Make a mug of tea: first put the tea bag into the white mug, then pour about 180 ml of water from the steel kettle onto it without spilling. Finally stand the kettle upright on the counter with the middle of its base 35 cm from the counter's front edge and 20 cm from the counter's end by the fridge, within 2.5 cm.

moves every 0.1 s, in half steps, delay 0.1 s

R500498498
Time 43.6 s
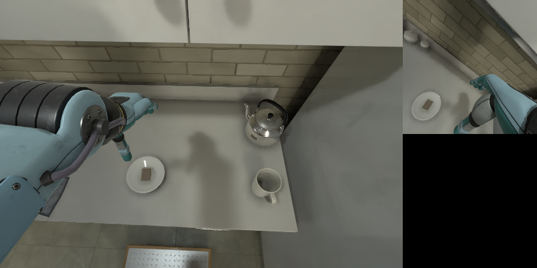C560 R458592305500600500503500600096t515488623i521606624m504606625r487607622l472604602e453520185

Rm500498500
Ri498500500m500481499r500489501l500498501
Ri496500500m500456485r500458494l502476507
Ri495500500m502444462r502436467l506446496
Rm502458456r503448447l507438468
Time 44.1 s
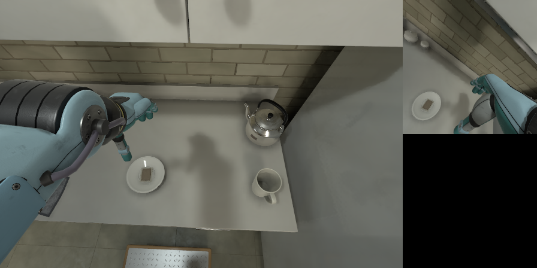C560 R458592305500600500503500600087t515488623i518605624m504574618r487579621l473590608e453520185

Ri498500500m502481468r502475456l504461454
Rl502488462
Rm500499493
Ri499500500m500500495r500501495l501500494
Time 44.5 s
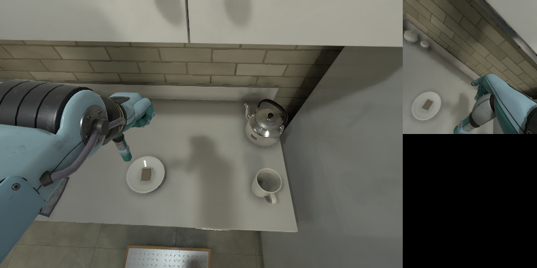C560 R458592305500600500503500600072t515488623i516605624m506543579r490539571l478539563e453520185

R498504500500496500500t500503501i500497501
R494510501500488500500t500508502i500492502m500500497l500500498
R490520501500478500500t500503501i500498501m501500500l500501500
R486526502500468500500t500508502i500493502m501500500r500500499
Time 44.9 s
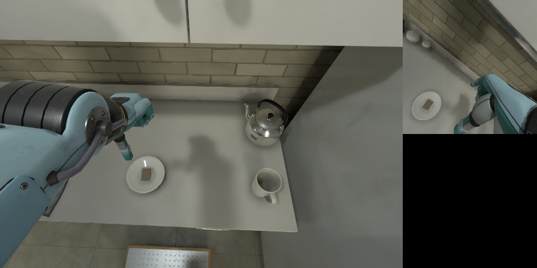C560 R458593306500600500499500600064t515492624i515600625m506544574r490540567l479539559e454520185

R484534504500462500500t500512502i500488502m500500497r500500497l500500498
R485536506500458500500t500501500i500499500m499500500r500500499l500499500
R483538506500454500500t500507501i500492501m500500499r500500499l500500499
R482540504500454502500t500494498i500506498m500500502r500500501l500500501
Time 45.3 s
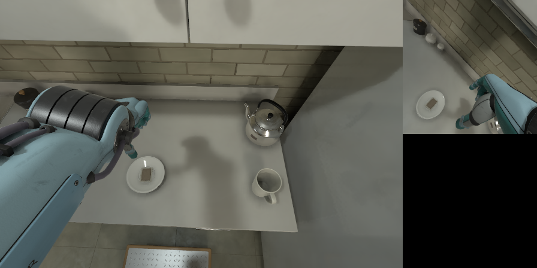C560 R455599307500600500478500597054t515499626i515594627m506544573r490540565l478539559e458520189

R482540504502454502500t500499499i500500499r500500501
R482540504502454502500t500498498i500502498
R482538504502454500500t500502499i500497499
R480538505500454500500t500504500i500496500
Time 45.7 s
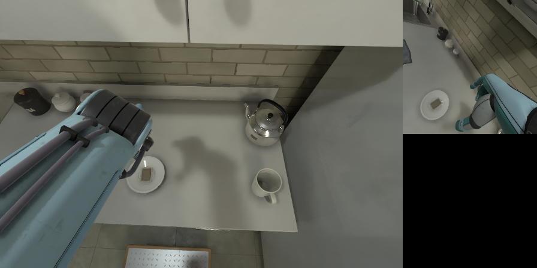C560 R452606308500600500452500588055t515498624i515594625m506544574r490540566l478539559e462519196

R480538505500454500500t500505499i500494495
R481540507500454500500t500506497i500495495
R483540506500452500500t500505495i500495492
R483542506500454500500t500505493i500497493
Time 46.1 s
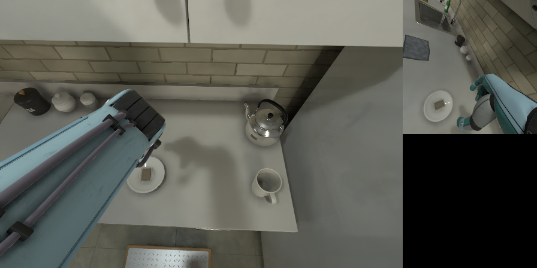C560 R449613309500600500431500572045t516505623i515586621m506544574r490540566l478539559e461518206

R482544504500454502500i500496492
R482550504500454502500t500505492i500496494
R482556504500454500500t500505491i500496494
R482564504500454500500t500507498i500494499m500500499r500500499
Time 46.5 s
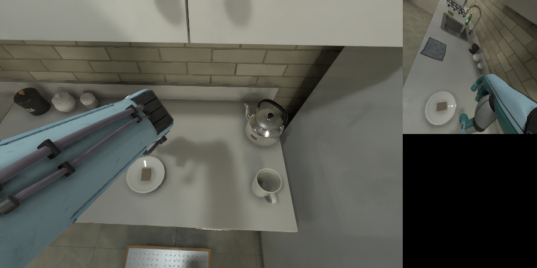C560 R446621310500600500414500551036t516511614i516581612m506544574r490540566l478539559e456519218

R482574504500454500500t500513498i501488497m500500497r500500497l501500498
R482582504500454500500t500502497i500500498m500500501r500500501l501500500
R482586504500454500500t500500499i500501499m500500501r500500501
R484584504500456500500t501497496i500504499m500500502
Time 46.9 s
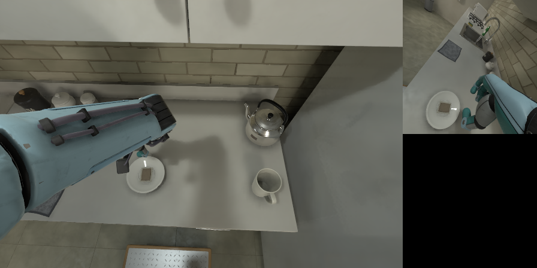C560 R443634311500600500403500526024t516519610i516574608m506543573r490540565l479539558e450522234

R486578504500462502500t500499497i500501499l500500501e471538592
R486570504500466502500t500498498i500503499
R488558502500472500500t500499499i500501500
R490544501500478500500
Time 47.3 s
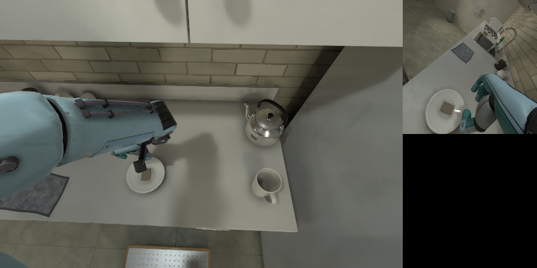C560 R441647312500600500400500504029t516517607i516578608m506544574r490540566l479539560e446528250

R494530501500486500500
R498516498500492500500
R500504498
hold
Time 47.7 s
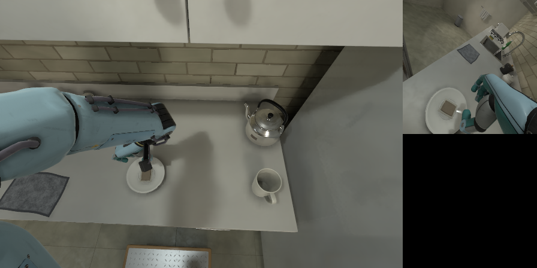C560 R440652312500600500400500495029t516517607i516577608m506544574r490540566l479539560e444531257

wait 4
R499496496
hold
hold
hold
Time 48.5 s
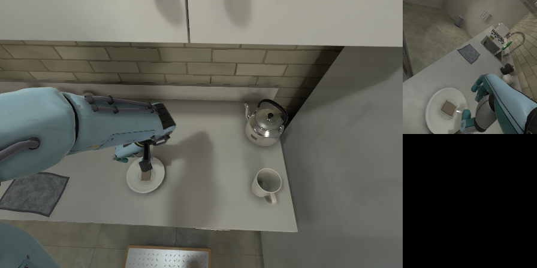C560 R440652312500600500400500495029t516517607i516577608m506544574r490540566l479539560e444531257

hold
R498502500e508502499
R498514500e524510499
R500530500e538524497
R502546500e544538498
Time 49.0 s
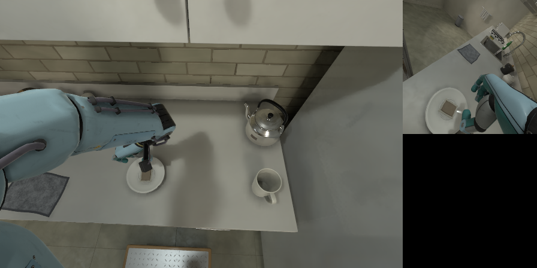C560 R440653312500600500400500495029t516517607i516577608m506544574r490540566l479539560e446532257

R500560500e543548503
R500564500e537552507
R500560498e531550506
R500552498e525548503
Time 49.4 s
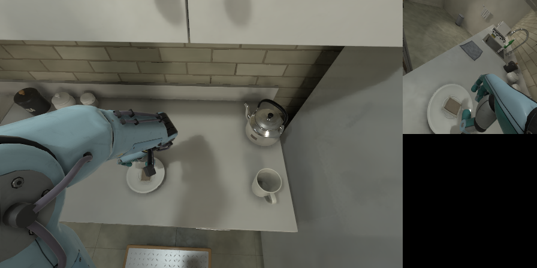C560 R440663312500600500400500495029t516517607i516577608m506544574r490540566l479539560e452539257

R500550498e522546499
R500550498e520548499
R500550498e520548499
R500548498e520548497
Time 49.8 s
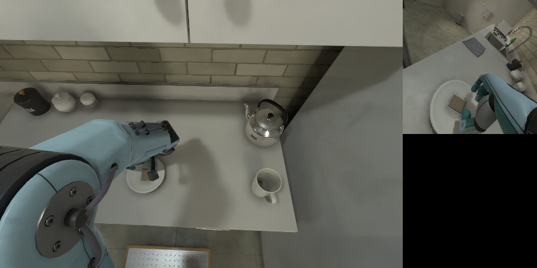C560 R440672312500600500400500495029t516517607i516577608m506544574r490540566l479539560e456547258

R500548498e522548497
R499540496e521546491
R499528496e521534489
R499512496e517518490
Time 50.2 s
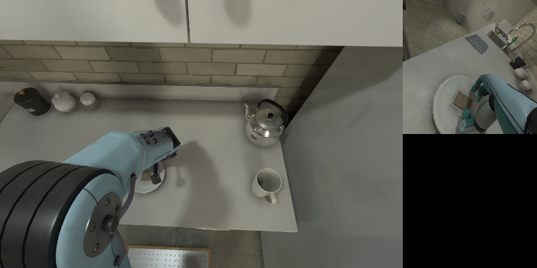C560 R440680312500600500400500495029t516517607i516577608m506544574r490540566l479539560e460555257

hold
hold
hold
hold
R498500496
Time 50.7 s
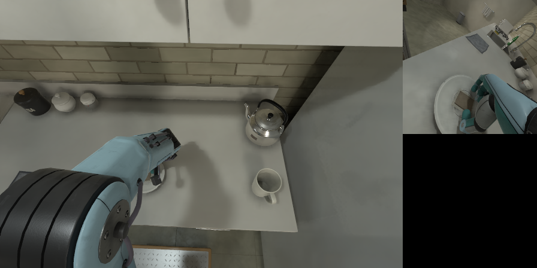C560 R440681312500600500400500495029t516517607i516577608m506544574r490540566l479539560e462557256

R497502492
R496506488
R496508488
R497510490
R497510492
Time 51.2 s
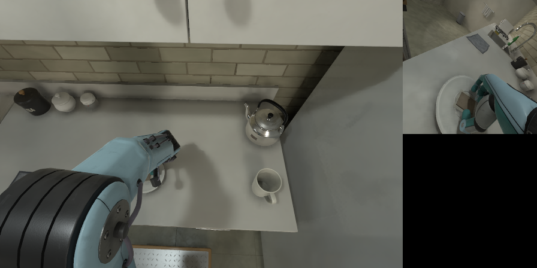C560 R440682311500600500400500495029t516517607i516577608m506544574r490540566l479539560e462557256

R499510494
R499510496
R500510498
R500508498
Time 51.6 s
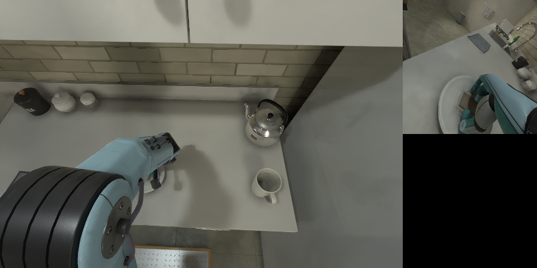C560 R439684310500600500400500495029t516517607i516577608m506544574r490540566l479539560e462558257

R500508498
R500508498
R498508498
R500498498
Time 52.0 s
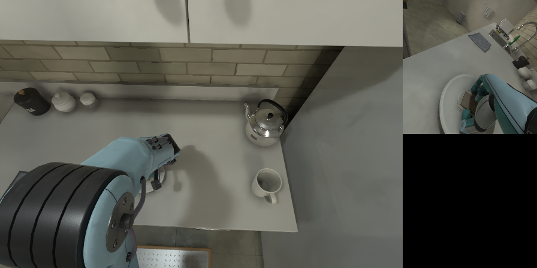C560 R439686310500600500400500495029t516517607i516577608m506544574r490540566l479539560e463558258

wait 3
Ri500499500
hold
hold
Rt500504500i500496500
Rt501507500i501493500
Rt501510500i501495500
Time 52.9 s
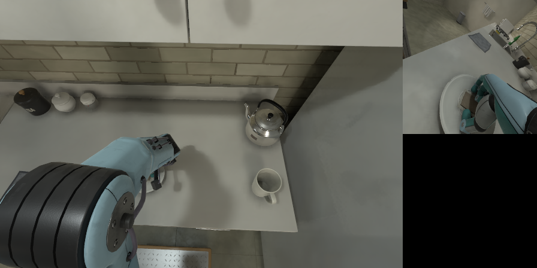C560 R439686310500600500400500495026t516518607i516574608m506544574r490540566l479539560e463558258

Rt501508500i501495500
Rt500501500i501495500
Ri500496500
Rt500499500
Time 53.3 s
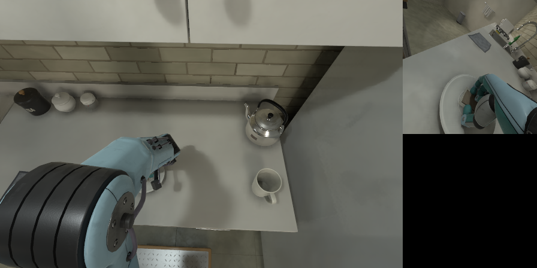C560 R439686310500600500400500495015t517525607i518568608m506544574r490540566l479539560e463558258

Rt500503500
Rt500501499i500498499m500500499l500500499
Rr500500499
Rt500500499m500500498r500500498l500500498
Ri500498500
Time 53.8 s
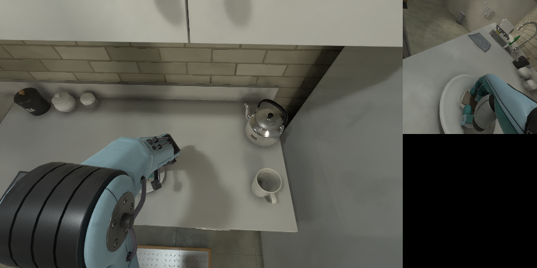C560 R439686310500600500400500495014t517525606i517566607m506544573r490540565l478539559e463558258

R498496498
R500492498m500500499
R500488498r500501499
R500482500i500499500
R500478500
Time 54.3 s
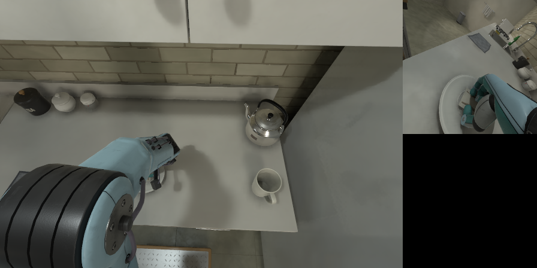C560 R439685310500600500400500495013t517526606i518564607m506544571r490540564l478539558e463558258

R500468498t500501500
R500460498
R500452498i500499500
R500448498
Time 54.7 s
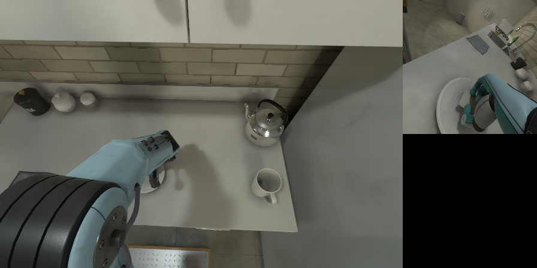C560 R439680310500600500400500495012t517526606i518564608m506543571r490541563l478539558e462556254

R500450498
R500458498
R500474498r500500501
Rm500500501
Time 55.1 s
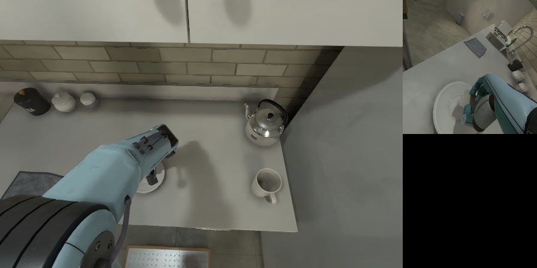C560 R439672310500600500400500495012t517527606i518564608m506543571r490541563l478539558e461554248

hold
hold
R520492497500506500500l501500501
R544486494500514500500
R573478491500522500500m500500501
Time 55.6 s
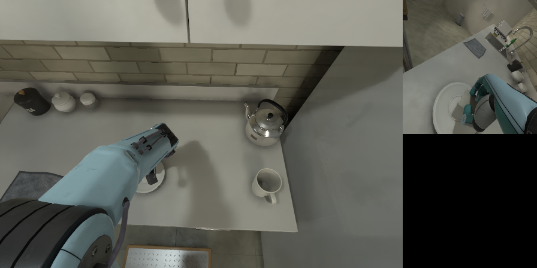C560 R440671310500600500400500496012t517527606i518564608m506543572r490541564l478539558e461554247

R593474488500526500500
R609470486500530500500
R619466485500534500500
R623466484500536500500
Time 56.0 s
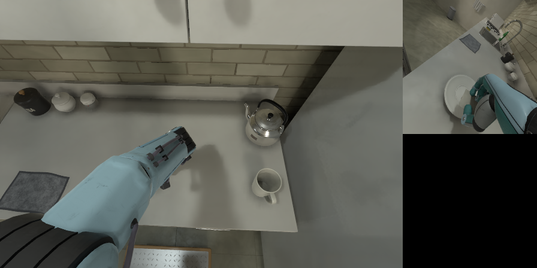C560 R454667308500600500400500510012t517527606i518564608m506543573r490541564l479539558e463552242

R625464486500536498500
R625466486500536498500
R625466484500536498500
R625466484500536500500
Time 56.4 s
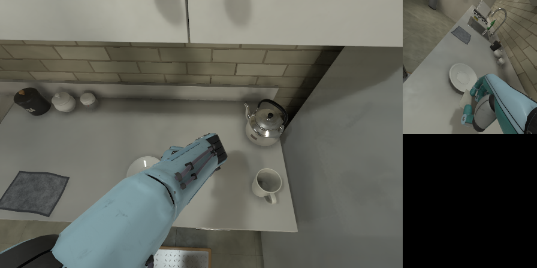C560 R475662306500600500405500530012t517527606i518564608m506543573r490541564l479539558e466551237

R625464484500536500500
R625464486500536498500
R625466486500536498500
R625466486500536498500
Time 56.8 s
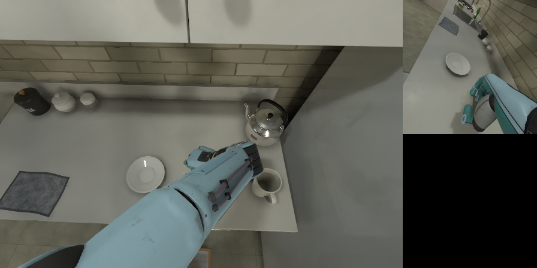C560 R496656304500600500413500550012t517527606i518564608m506543573r490541564l479539558e470551235

R625468484500536500500
R619472485500538500500
R611478486500542500500
R595488488500544498500
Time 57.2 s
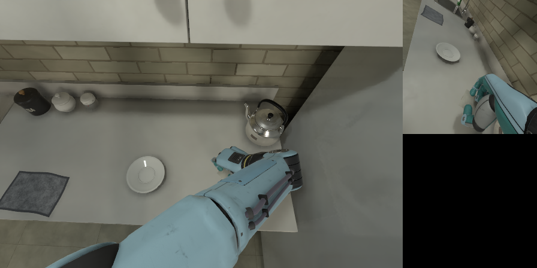C560 R517651302500600500426500567012t517527606i518564608m506543573r490541564l479539558e475552236

R581496490500544498500
R567502491500544498500
R563508490500544498500
R559508490500546500500
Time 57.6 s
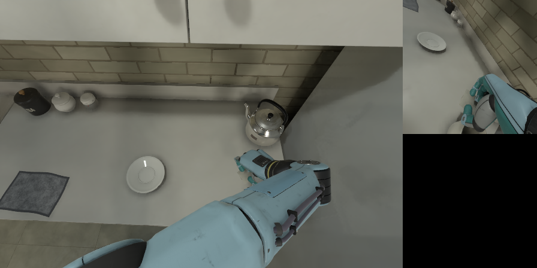C560 R532650300500600500445500584012t517527606i518564608m506543573r490541564l479539558e479553237

R559508490500546500500
R558508493500544500500
R554508493500540498500
R546506494502534498500
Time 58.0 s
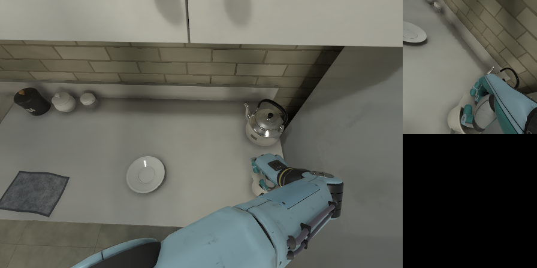C560 R543652299499600499469500595012t517527606i518564608m506543573r490541564l479539558e481554237

R539504493502530498500
R531502494500524498500
R524502495500520500500
R514500498
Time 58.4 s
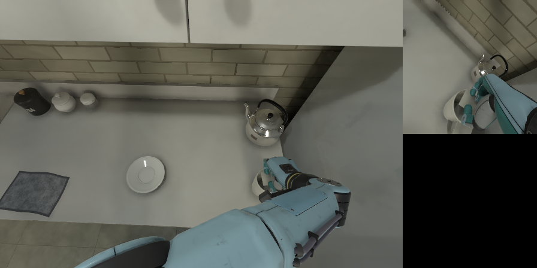C560 R550653298500600500487500599012t517527606i518564608m506543573r490541564l479539558e482554238

hold
R502498498500502498500
hold
R498498498
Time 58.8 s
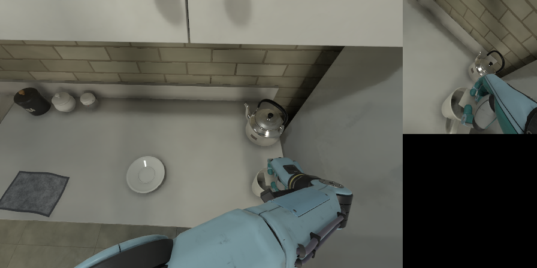C560 R552653298500600500492500600012t517527606i518564608m506543573r490541564l479539558e482554238

hold
R494504503
R487514506
R485522508
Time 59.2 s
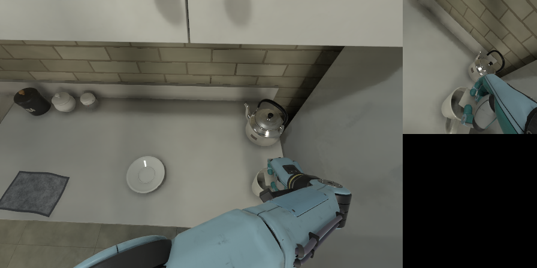C560 R552654298500600500493500600012t517527606i518564608m506543573r490541564l479539558e482554238

R489526505e502506516
R494522503t500499500i500501500r500499501
Rt500496500i500505500m500500501
R498504498t500493501i499510500l500500501
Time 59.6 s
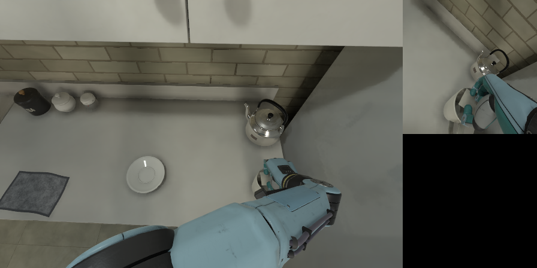C560 R550658299500600500493500600013t517526606i518564608m506543573r490540565l479539559e482555240

Rt499493501i498510500m500500501r500500501
Ri499507500
hold
hold
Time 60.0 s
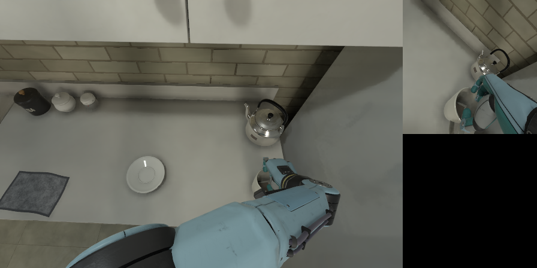C560 R550658299500600500493500600025t516519607i516575608m506543574r490540566l479539559e483555240

hold
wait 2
R499476506502504500500t500497500i500503500
R500454518502508500500t500498500i500501500
R503426538504516499500t499495502i499504502
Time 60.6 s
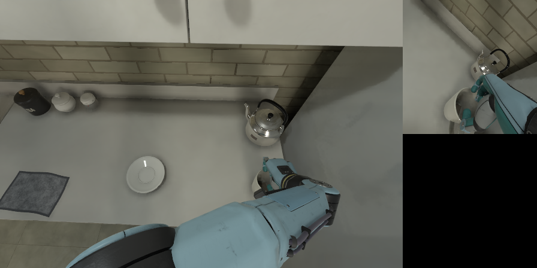C560 R550658299500600500493500600027t516518607i516576608m506543574r490540566l479539559e482555240

R505412556504524498500t500499500i500501500
R507402574504532498500t499496504i499504504
R509400584506538497500t499498502i499502502
R510400592506542497500t499495508i499505508
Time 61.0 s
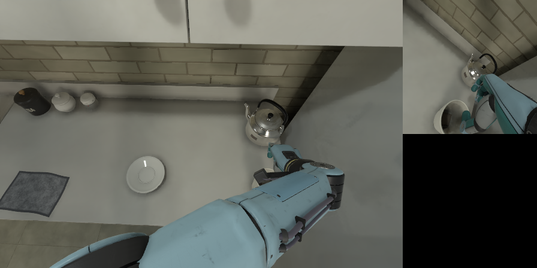C560 R551645308501600501505498600032t516514608i516579609m506543574r490540566l479539559e477553238

R510406595508544497500t500497505i500501502
R511420603508544497500t500496506i500504506
R512438611508546497500t500495508i500506509
R513464617508546497500t501495509i500505510
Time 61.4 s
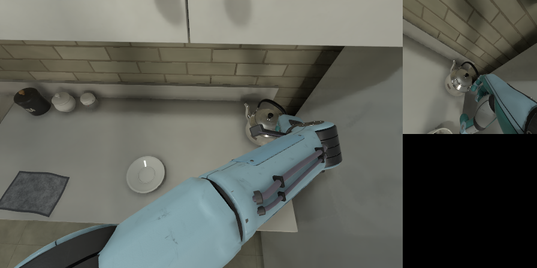C560 R554629324503600504529495595039t515509615i515583615m506543574r490540566l479539559e473553240

R513482621507546495500i500503506
R511498622507546495500t501498503i501501502
R511502618507544495500i500502501e470546613
R509504604508538497500i500501500e468550609
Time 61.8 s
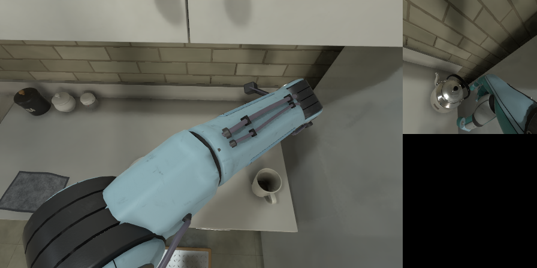C560 R556625344506600507553491584047t516504624i515590625m506543574r490540566l479539559e471557254

R507504590506532497500t499499499e470552599
R505502570506526497500
R505502554504520498500t499499500
R504500532504514498500
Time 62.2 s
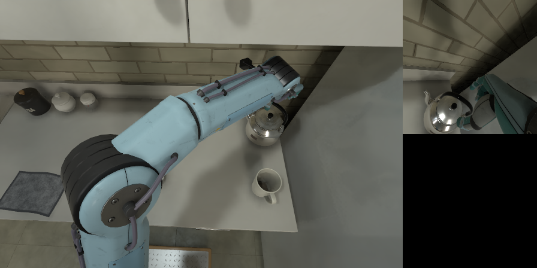C560 R558626360509599509569488571049t515503624i515591625m506543574r490540566l479539559e467566271

hold
hold
hold
R498498498
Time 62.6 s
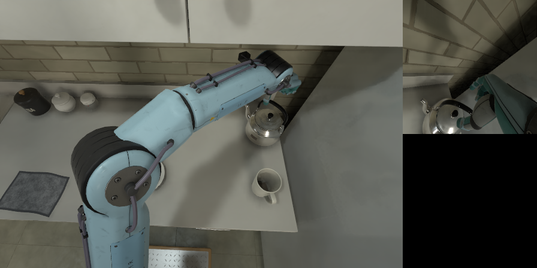C560 R559626365510599510573486567049t515502625i515591625m506543574r490540566l479539559e465569275

hold
Rt505503501i500503500m500500501
Rt532520499i502512498m499499515r500499505l500500501
Rt553546487i506532489m497528545r498509535l500499513
Rt551569468i508542479m497581545r494551554l492521540
Rt519577454i509538476m499602516r492596531l483564538
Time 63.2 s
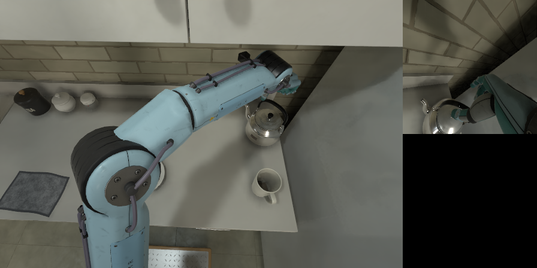C560 R559627365510599510573486567039t545520624i517604623m505544593r490539576l479538562e465569275

Rt490562459m501579488r494595497l478581512
Ri504510490r498559477l486563488
Rt493511491i501501499r500518486l495526484
Rt496502500i499483511m500492505r500501499l500505495
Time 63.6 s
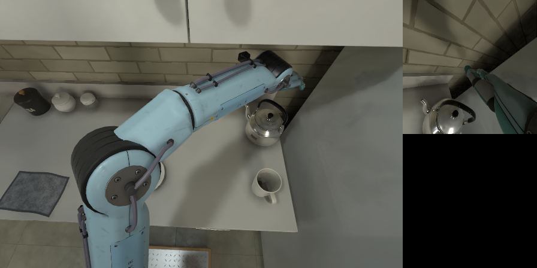C560 R559627365510599510573486567028t563601575i526642599m504646609r482640603l459615593e465569275

Rt502497503i498458515m500468512r502480512l502492505
Rt504495504i497449506m500448507r503456514l506473511
Rt505494505i498458495m500450497r504447505l508457506
Rt503496503i499479494m500470493r503458495l507461497
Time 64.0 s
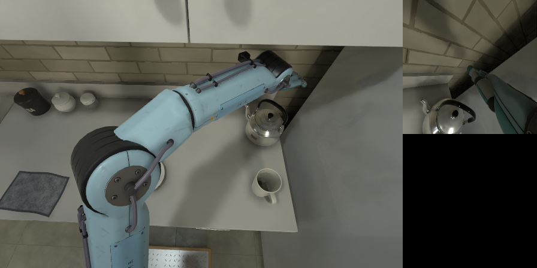C560 R559627365510599510573486567000t561600576i524603613m505616620r484622612l461610595e465569275

Ri500492497m500489496r501478493l504476493
Rt500499501i500497498m500496497r500491496
Rm500498498l501497498
R500506500500498500500i500499499
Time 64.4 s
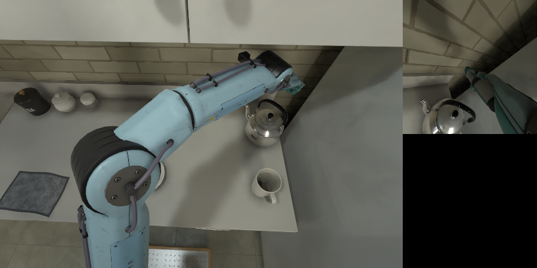C560 R559627365510599510573486567000t564596579i523581606m505586613r487579607l468570592e465569275

R504522503500496500500l500499499
R509546509
R511566509500496500500
R509580509
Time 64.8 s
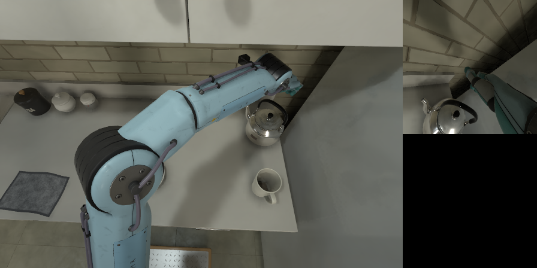C560 R560630366510599510572486568000t564596580i523581605m505584611r487578606l468569591e467570276

R509584507
R504580503
R498570498
R491550489i500490495m500489495r501490495l501492496
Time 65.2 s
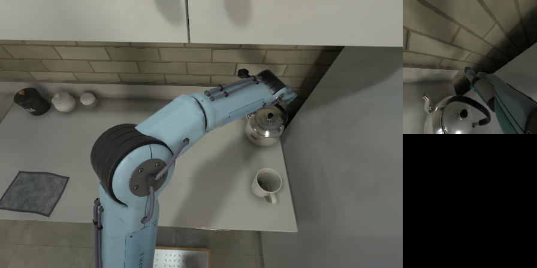C560 R561644368510599509571487569000t564596580i523581605m505584611r487578606l468569591e470573279

R482532482i499487493m500486492r501486492l501489493
R481516480i499487493m500486492r501487492l501490493
Ri500489491m500488491r500489491l501492492
Ri500491491m500489490r500490490l501493492
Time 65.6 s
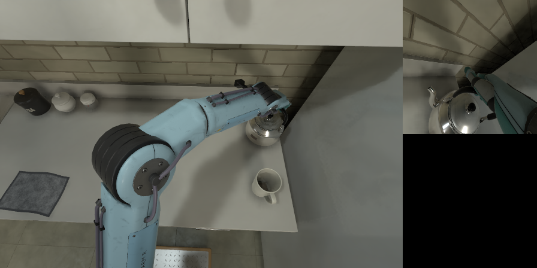C560 R559651366510599510571486569000t564596580i522568598m505571604r488566599l469559585e470572279

Ri500492490m500491489r500491490l501493491
R500496500i500493490m500492489r501493489l501495491
Ri500494490m500494489r500494489l500496491
R502496500i500494490m501493488r501495489l500500501
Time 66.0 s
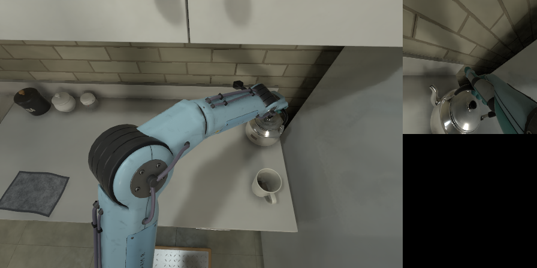C560 R559652365510599510571486569000t564596580i523558586m504559591r487554586l471550574e470572278

R502494500i500494489m500493488r500494488
R502494500i500495489m500494488r500495488l500502504
Ri500501500m500500499r500500499l500500499
R500496500t499501500i500501500m500501500r499500500l500500499
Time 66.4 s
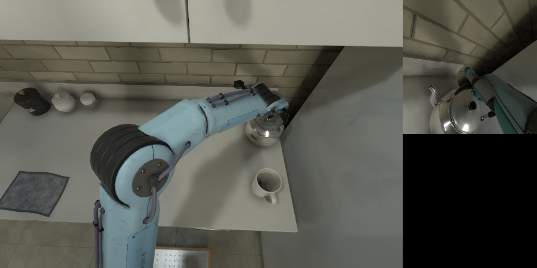C560 R559652365510599510571486569000t564596580i522550573m505550576r488547571l471550575e470572279

R500496500t498501499i500500499m500500499r499500500
R502494500i500500499m500500499r500500499l500499499
R500490500t499500500i500500499m500500499
R500486498t496501500i500500499m500500499r501500500
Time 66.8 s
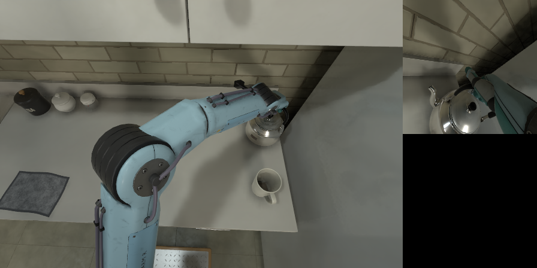C560 R559652366510599510571486569000t562597579i522550572m505550574r487547570l471550574e470573279

R500478498t495502499i500500499m500500499l500499499
R500468498m500500499r500500499
R500454498500500498500t496502499i500500499m500500499
R499442496t497501499i500500498m500500498r500500499l500499498
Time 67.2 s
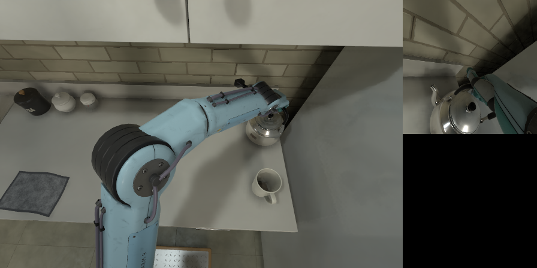C560 R559650366509599510571487569000t558599579i522550572m505551574r488548570l471549573e470572279

R498434498r500500498
R498428496m500500498
R498430496t499500500i500500498m500500498
R498440496i500500497m500500497r500500497l499499498
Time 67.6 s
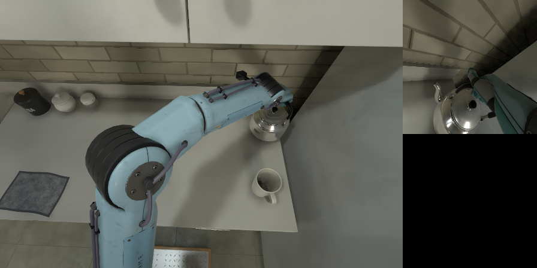C560 R560642366509599510571486569000t555600578i522550571m505550572r488548569l472548573e469571277

R498454498m500500497
R498470498i500500497m500500497
R498480498i500500497m500500497r500500497l500499498
Rm500500497
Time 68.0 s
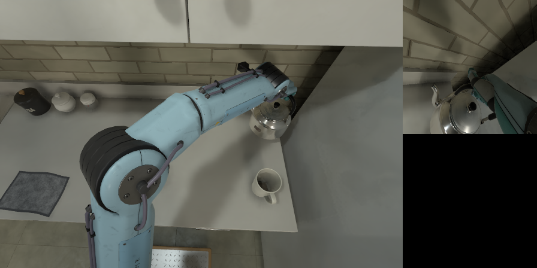C560 R559635366509599510571486569000t554600578i522550569m505550569r488548566l471547572e468570276

Ri500500497m500500497
Rm500500497r499500498
Rm500500497r499500498
Ri501500497m500500497r500500498
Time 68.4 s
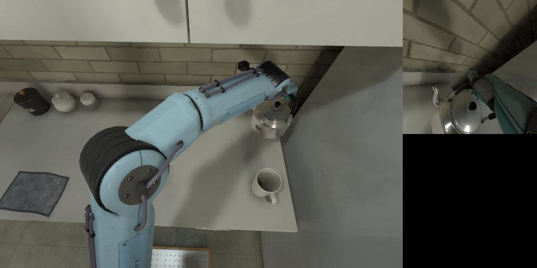C560 R560634366510599510571486569000t554600578i522549567m505549566r488547564l471546570e468570276

Rm500501497r500500498l500499498
R498490496498500498500m500501497r500500498
Ri500500497m500501497r500500498
Rm500501497r500500498
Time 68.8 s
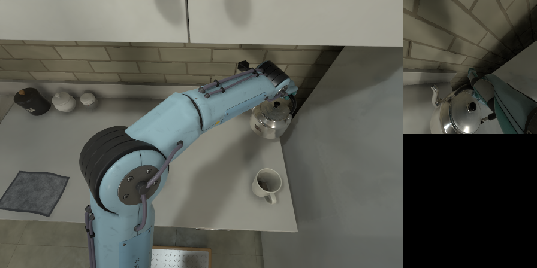C560 R560634366510599510571486569000t554600578i523549566m505549563r488547562l472545570e468570276

Rm500501497r500500498
Ri500500497m500501497r500501498l500499498
Rm500501497r500501498
Ri500500497m500501497r500501498
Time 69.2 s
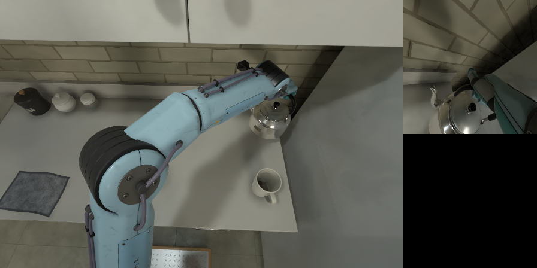C560 R559634366510599509571487569000t554600578i523547564m505548561r488547560l472545569e468570276

R495490495m500501497r500501498
R482490484500506498500i500500497m500501497r500501498
R462490473500512498500m500501497r500501498
R438490458500518498500i500501497m500501497r500501498e419482484
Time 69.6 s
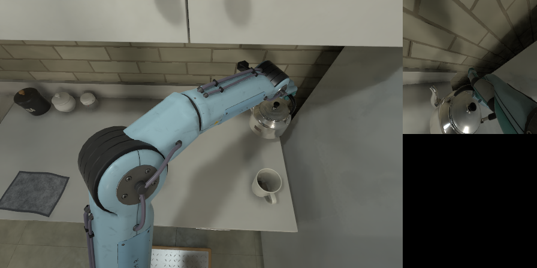C560 R559634365510599509571487569000t554600578i523546563m505547559r488546559l472544569e467569275

R418490446500524498500i500501497m500501497r500501498e398482479
R405488436498528498500m500501497r500501498l500499498e380484475
R398488430498530498500i500501497m500501497r500501498e369490472
R394490427498532498500m500501497r500501498e363500473
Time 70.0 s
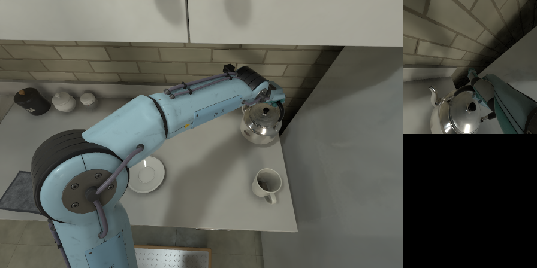C560 R547634358511599509579486559000t554600578i522546561m505546557r488546558l472544568e452566272

R394490425498532500500i500501497m500501497r500501498e360510474
R394490425498534500500m500501497r500501498l500500498
R397488422498534498500
R404488413496536499500i501501497m500501497r499501498
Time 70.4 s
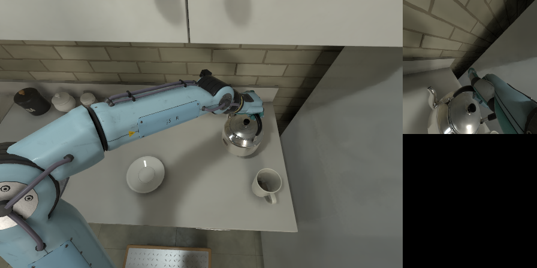C560 R530634346512599507589486544000t554600578i522545559m505545556r488545557l472543567e429566267

R415488404494538499500r499501498l500500498
R434488394494542501500
R449488386494544501500m500501497r500501498l500500498
R466488379492546499500r500501498
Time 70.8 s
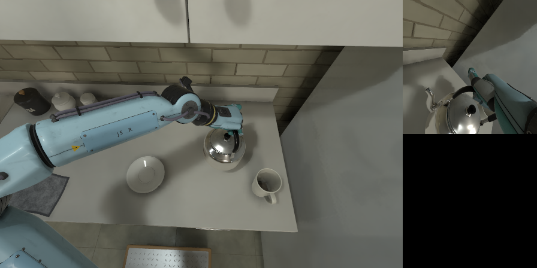C560 R516633331514599503596486524000t554600578i523545557m505545555r487545556l472542566e408572262

R478488376492546499500l500500498
R488488375490546499500m500502498r500501498
R496488373490546501500r500501498l500500498
R511486378488546504500
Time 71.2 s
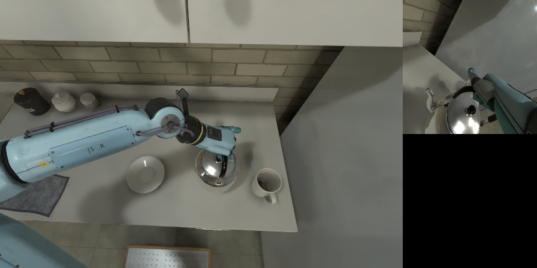C560 R511633311514599497599486499000t554600578i523545557m505545554r487544555l472541565e395580260

R525484382484544504500r500501498
R549482391481542507500l500500498
R566478401477540507500r500501498
R578478419477534509500r500501498
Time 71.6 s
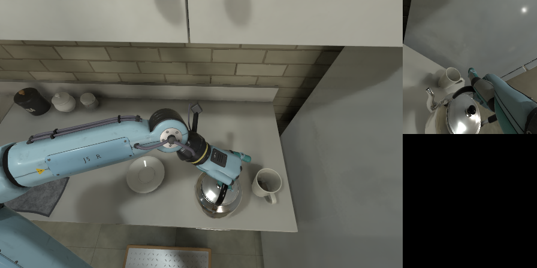C560 R514631291510599488596487475000t554600578i523545557m505545554r488544554l472541564e393584264

R582476433477528509500l500500498
R576480448481522508500r500501498
R567480457483520508500
R553484469487514506500i500502499r500501498
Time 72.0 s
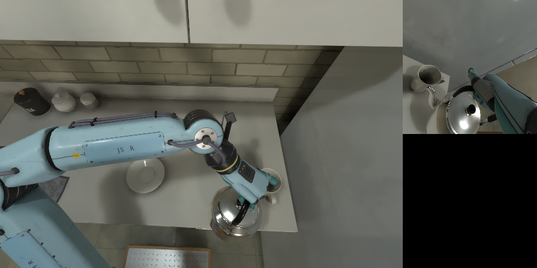C560 R527629278503597475591487460000t554600578i523545557m505545553r488544554l472540564e407583276

R539486475489510505500l499500498
R522488485492506503500r500501498
R509490491
Rr500501498l500500498
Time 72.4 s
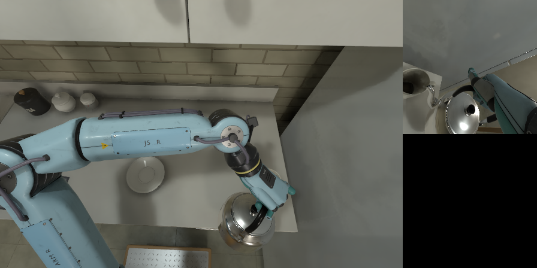C560 R535628274498595469588487454000t554600578i523545556m505545553r488544553l472539563e416583281

R498492498498500502500
hold
R500492498r500501498
Rl499500498
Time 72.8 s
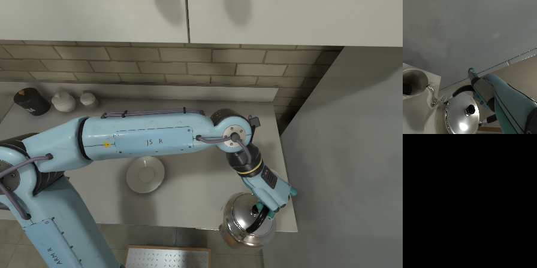C560 R535627274498595469588487454000t554600578i523545556m505545553r488543553l473539563e416583281

R500492498498500502500
hold
R502492500495498505500l500500498
R508490503491496509500
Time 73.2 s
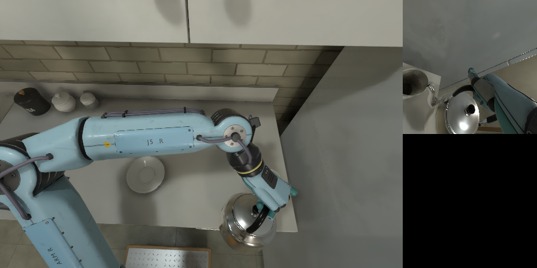C560 R535627274497595469588487454000t554600578i523545556m505545553r488543553l472538563e417583281

R515490508484492514500
R522488511478490519500r500501498l499500497
R522488515475492521500
R521490520471496522500
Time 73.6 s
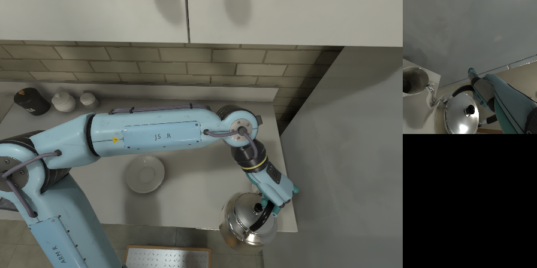C560 R537627275493592462590490458000t554600578i523545556m505544553r488543552l473538562e421582283

R517490522470498520500
R515492520472498518500
R510490517478500515500
R507492511481500512500
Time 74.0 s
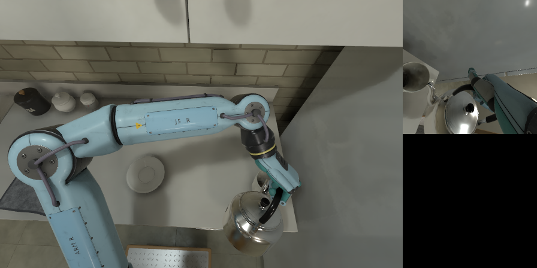C560 R540626278485584448592493461000t554600578i523545555m505544553r488543552l472538562e429584288

R505492507487500510500r499501498
hold
hold
hold
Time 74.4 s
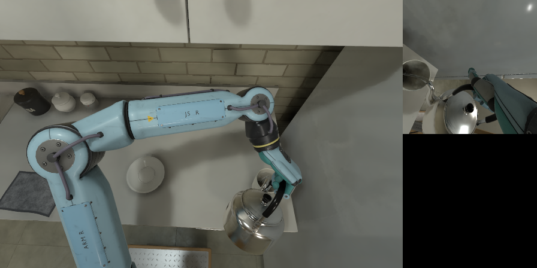C560 R541626279480579442592495462000t554600578i523545555m505544553r487543552l473538562e433585291

hold
hold
hold
hold
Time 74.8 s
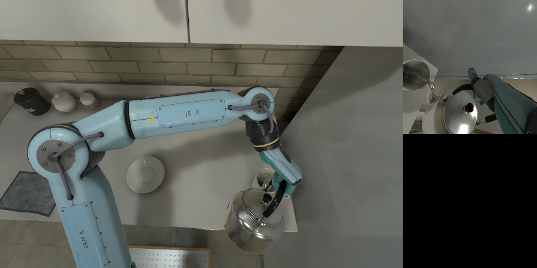C560 R541626279480579442592495462000t554600578i523545555m505544552r487543552l473537562e433585291

Rr500501498
hold
hold
hold
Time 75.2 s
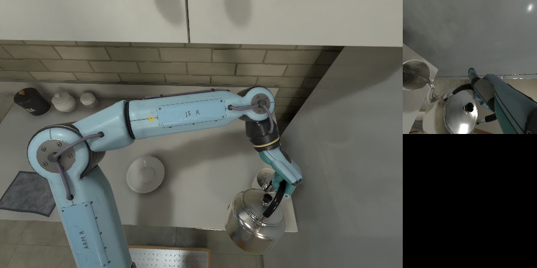C560 R541626279480579442592495462000t554600578i523545555m505544552r487543552l473537562e433585291

hold
hold
hold
hold
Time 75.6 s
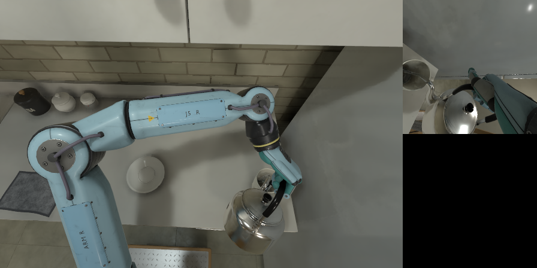C560 R541626279480579442592495462000t554600578i523545555m505544552r487543552l473537562e433585291

hold
hold
hold
hold
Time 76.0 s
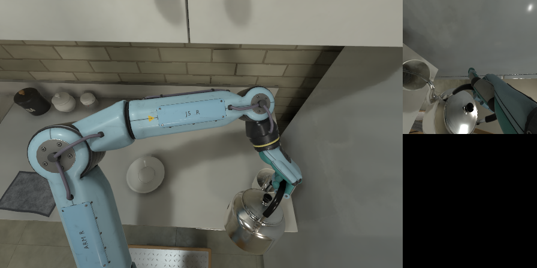C560 R541626279480579442592495462000t554600578i523545555m505544552r487543552l473537562e433585291

hold
hold
hold
hold
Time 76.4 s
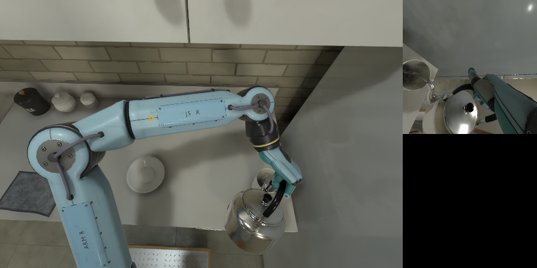C560 R541626279480579442592495462000t554600578i523545555m505544552r487543552l473537562e433585291

hold
hold
hold
hold
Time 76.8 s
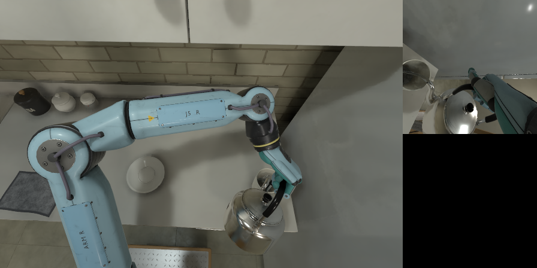C560 R541626279480579442592495462000t554600578i523545555m505544552r487543552l473537562e433585291

hold
hold
hold
hold
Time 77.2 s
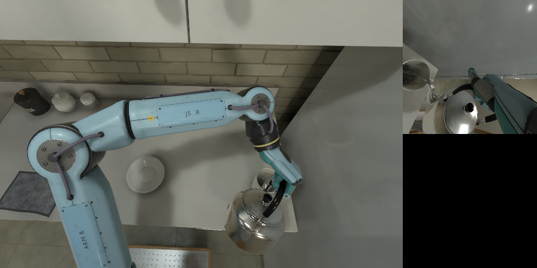C560 R541626279480579442592495462000t554600578i523545555m505544552r487543552l473537562e433585290

hold
hold
hold
hold
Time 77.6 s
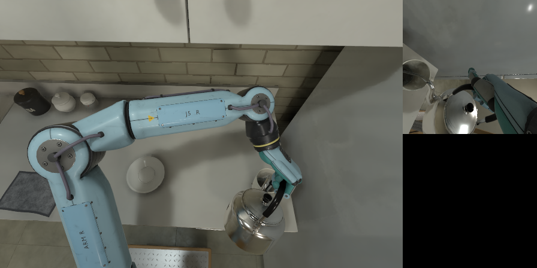C560 R541626279480579442592495462000t554600578i523545555m505544552r487543552l473537562e433585291

hold
hold
hold
hold
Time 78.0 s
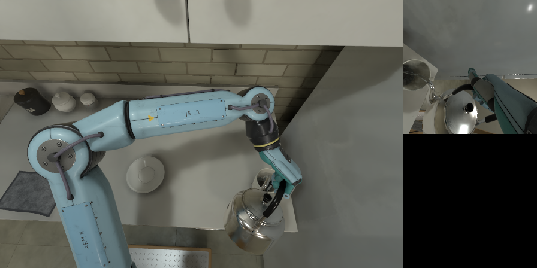C560 R541626279480579442592495462000t554600578i523545555m505544552r487543552l473537562e433585291

hold
hold
hold
hold
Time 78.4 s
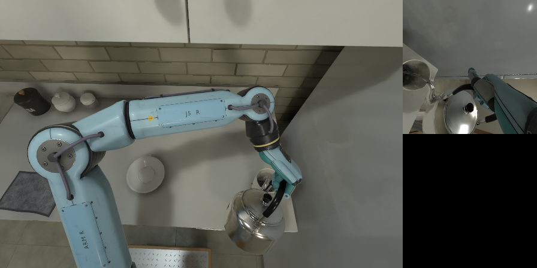C560 R541626279480579442592495462000t554600578i523545555m505544552r487543552l473537562e433585291

hold
hold
hold
hold
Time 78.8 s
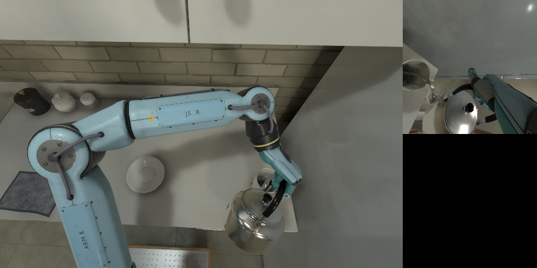C560 R541626279480579442592495462000t554600578i523545555m505544552r487543552l473537562e433585291

hold
hold
hold
hold
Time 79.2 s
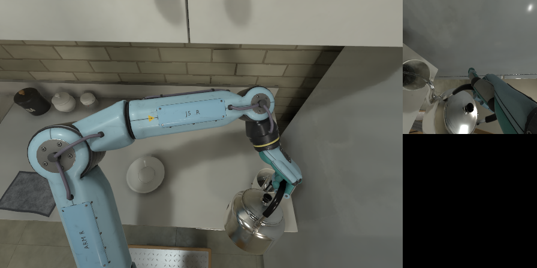C560 R541626279480579442592495462000t554600578i523545555m505544552r487543552l473537562e433585291

hold
hold
hold
hold
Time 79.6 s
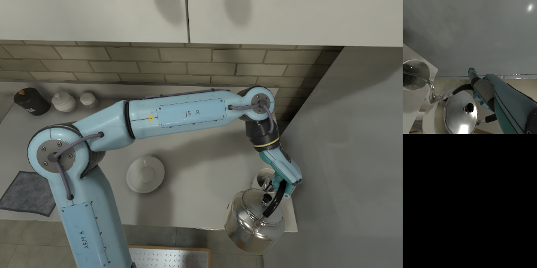C560 R541626279480579442592495462000t554600578i523545555m505544552r487543552l473537562e433585291

hold
hold
R498494496500500500500
R493494491507500495500
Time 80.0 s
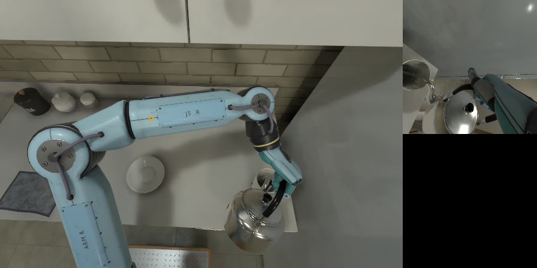C560 R541626279480579442592495462000t554600578i523545555m505544552r487543552l473537562e433585291

R488494481517500490500
R485496476524500485500
R484496472528500484500
R482496472528500482500
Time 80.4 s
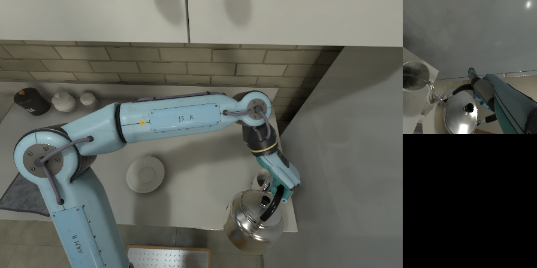C560 R540626278484584448592493462000t554600578i523545555m505544552r487543552l473537562e429583287

R482494470528500484500
R485492474522500485500
R487494479517500490500
R492494487509500493500
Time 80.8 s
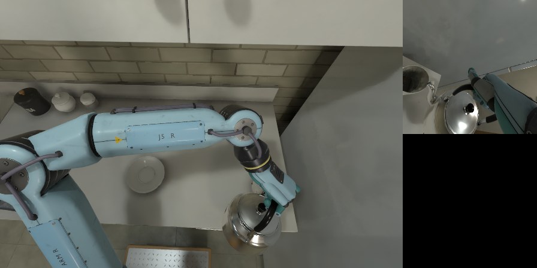C560 R537627274493593463591491460000t554600578i523545555m505544552r487543552l473537562e421580280

Rr500501498
hold
hold
R500492498500500502500
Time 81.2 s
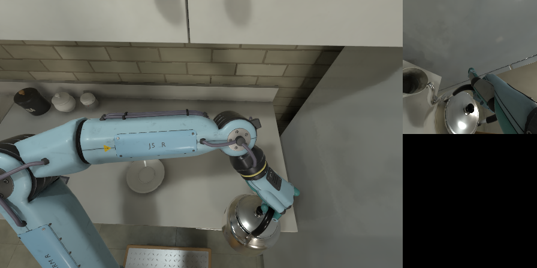C560 R536627272497595468591489460000t554600578i523545556m505544552r488543552l472537561e418579278

hold
hold
hold
hold
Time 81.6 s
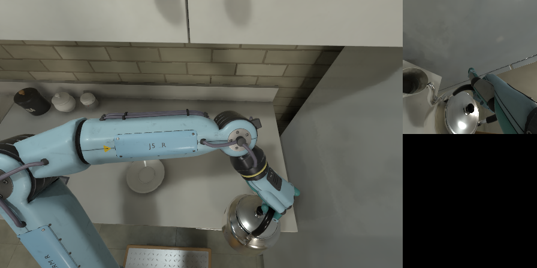C560 R536627272497595468591490460000t554600578i523545556m505544552r488543552l472537561e418579278

R479498507504496498500
R458502517509490495500
R429506529515484492500
R410510540521480491500l500500498
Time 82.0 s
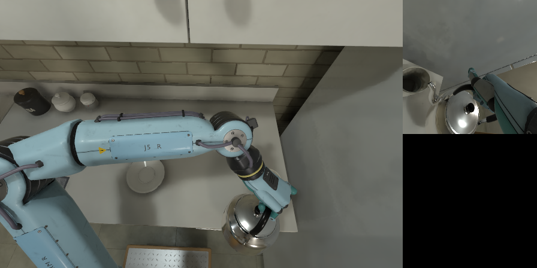C560 R534627274499595470592489461000t554600578i523545556m505544552r488543552l472537561e415579276

R400512551523474491500
R401514561525470491500
R421512573521464493500r500501498l499500498
R444510582516460496500
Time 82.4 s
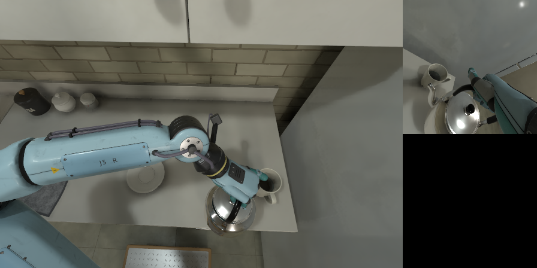C560 R519630282508598483595488473000t554600578i523545556m505544553r488543551l473537561e397581265

R469506591510456499500l499500498
R484504595506454499500r500501498
R490502598504452501500l500501498
R494502598504452501500
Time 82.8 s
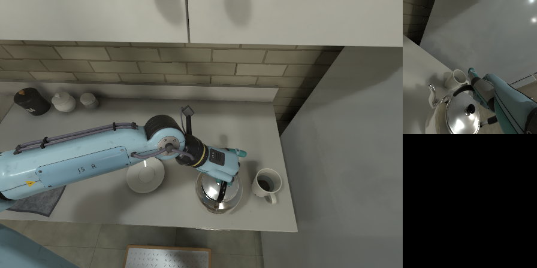C560 R512633298513599493599487496000t554600578i523545556m505544553r488543551l472536560e393579255

R497502599504454501500l500500498
R499504599506454501500
R509506600504454501500r500501498
R521508600504452499500l499500498
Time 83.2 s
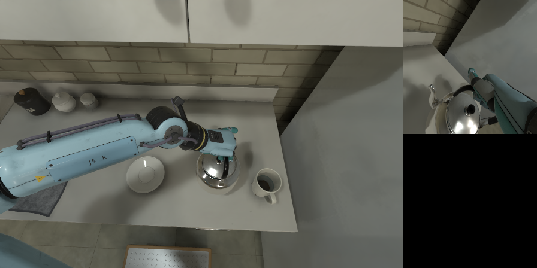C560 R511635315513599498597487522000t554600578i523545556m505544553r488543551l473536559e401571252

R539510602502452500500
R551512602502452500500
R560514603502454502500r500501498
R561516601502456502500l500500498e639474533
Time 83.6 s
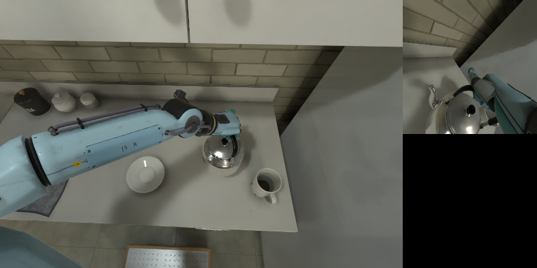C560 R516638332513599503587487547000t554600578i523545556m505544552r488543550l472536558e419563254

R556524590504462499500e628488536
R548534575502468500500
R535544552502478500500
R522546533l500500498
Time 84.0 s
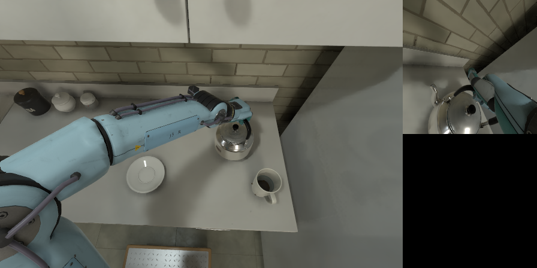C560 R525644348511599506574487566000t554600578i523545556m505544552r488543550l473536557e440560260

R514538518
R509528509
R504514503r499501498
hold
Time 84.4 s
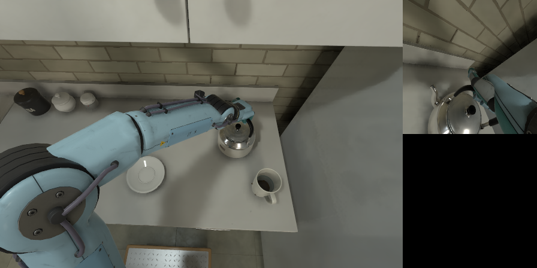C560 R528651354511599507570487570000t554600578i523545556m505544552r488542550l473535557e448562265

R498498498
Rr500501498
Rl500500498
hold
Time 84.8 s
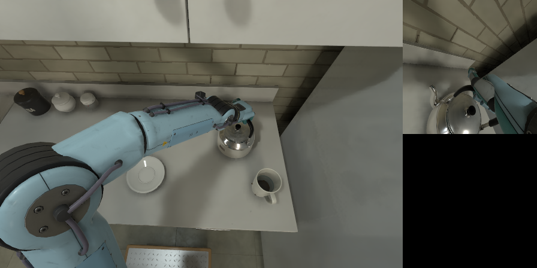C560 R529652354511599508571487570000t554600578i523545556m505544552r487542549l473535556e448562265

R500500498500500498500t501500500i499500501m500500502r500499502l500501502
R502498500t505499501i499501521m500499523r501499523l499507518
R502496502t507498501i499519542m500517548r500515546l497524531
R500496502t507497502i500535545m500540554r499535551l496532530
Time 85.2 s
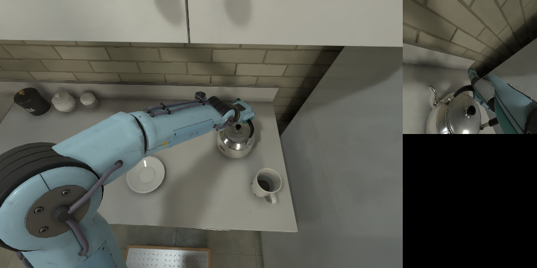C560 R529652354511599508571486570000t555599578i523543560m505542556r488540554l473536561e448562265

R502494500t506497501i501535529r498533533l496528517
Ri501521509r499521512l498514505
R500494498i501508501m500510503r500511503l499505501
hold
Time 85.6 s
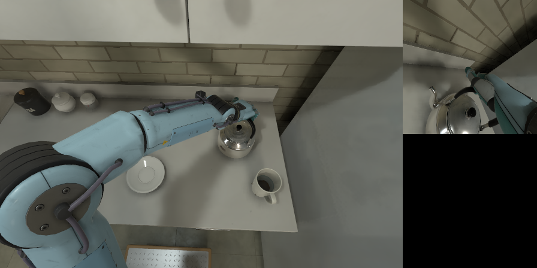C560 R529652354511599508570486570000t563596580i523578605m505580610r487572604l468568590e448562266

R500494500
hold
hold
R500496498
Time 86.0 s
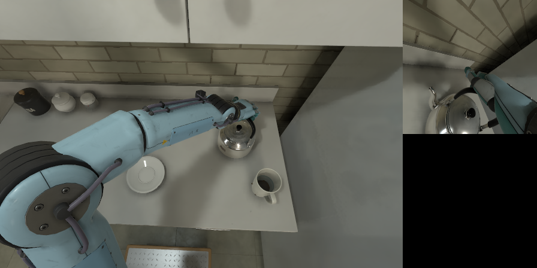C560 R529651355512599508570486570000t564596580i523580604m505583611r487578606l468569591e448562266

R500484500
R502466500
R500440500
R496414497
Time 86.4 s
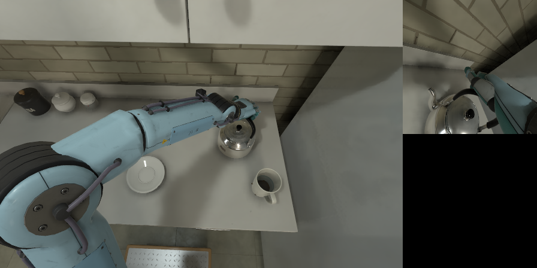C560 R530650355511599508570486570000t564596580i523580604m505583611r487578606l468569591e448562265

R484402486
R466404474
R455416463
R451430460
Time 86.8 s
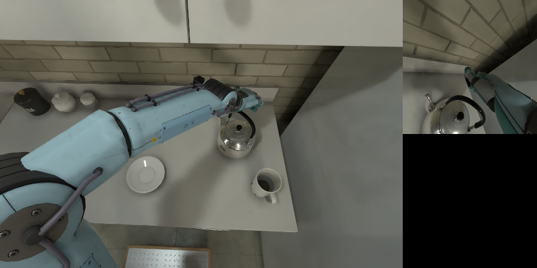C560 R528635353512599508570486570000t564596580i523580604m505584611r487578606l468569591e445559259

R457446463
R464458468
R475470477
hold
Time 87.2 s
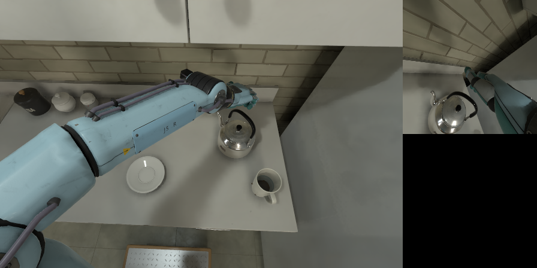C560 R520625347512599508570486570000t564596580i523580604m505584611r487578606l468569591e439555249

hold
hold
hold
hold
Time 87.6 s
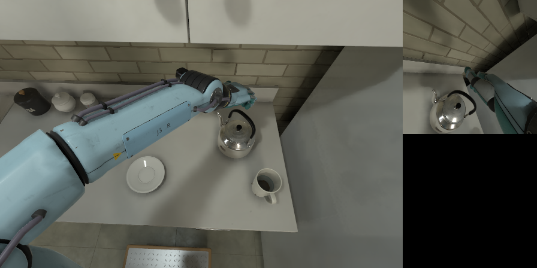C560 R518623346511599508570486570000t564596580i523580604m505584611r487578606l468569591e439555246

hold
hold
hold
hold
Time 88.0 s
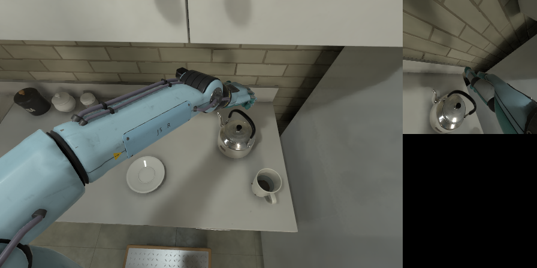C560 R518623346511599508570486570000t564596580i523580604m505584611r487578606l468569591e439555246

hold
hold
hold
hold
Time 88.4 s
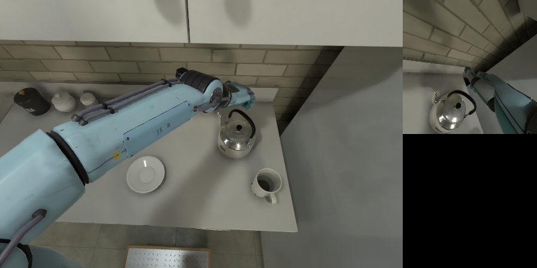C560 R518623346511599508570486570000t564596580i523580604m505584611r487578606l468569591e439555246

hold
hold
hold
hold
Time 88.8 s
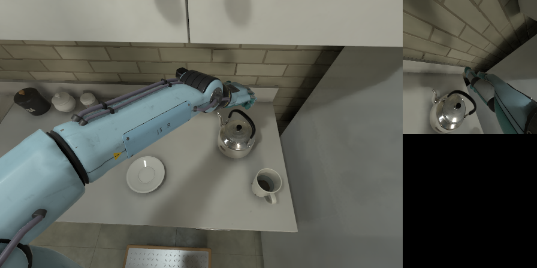C560 R518623346511599508570486570000t564596580i523580604m505584611r487578606l468569591e439555246

done
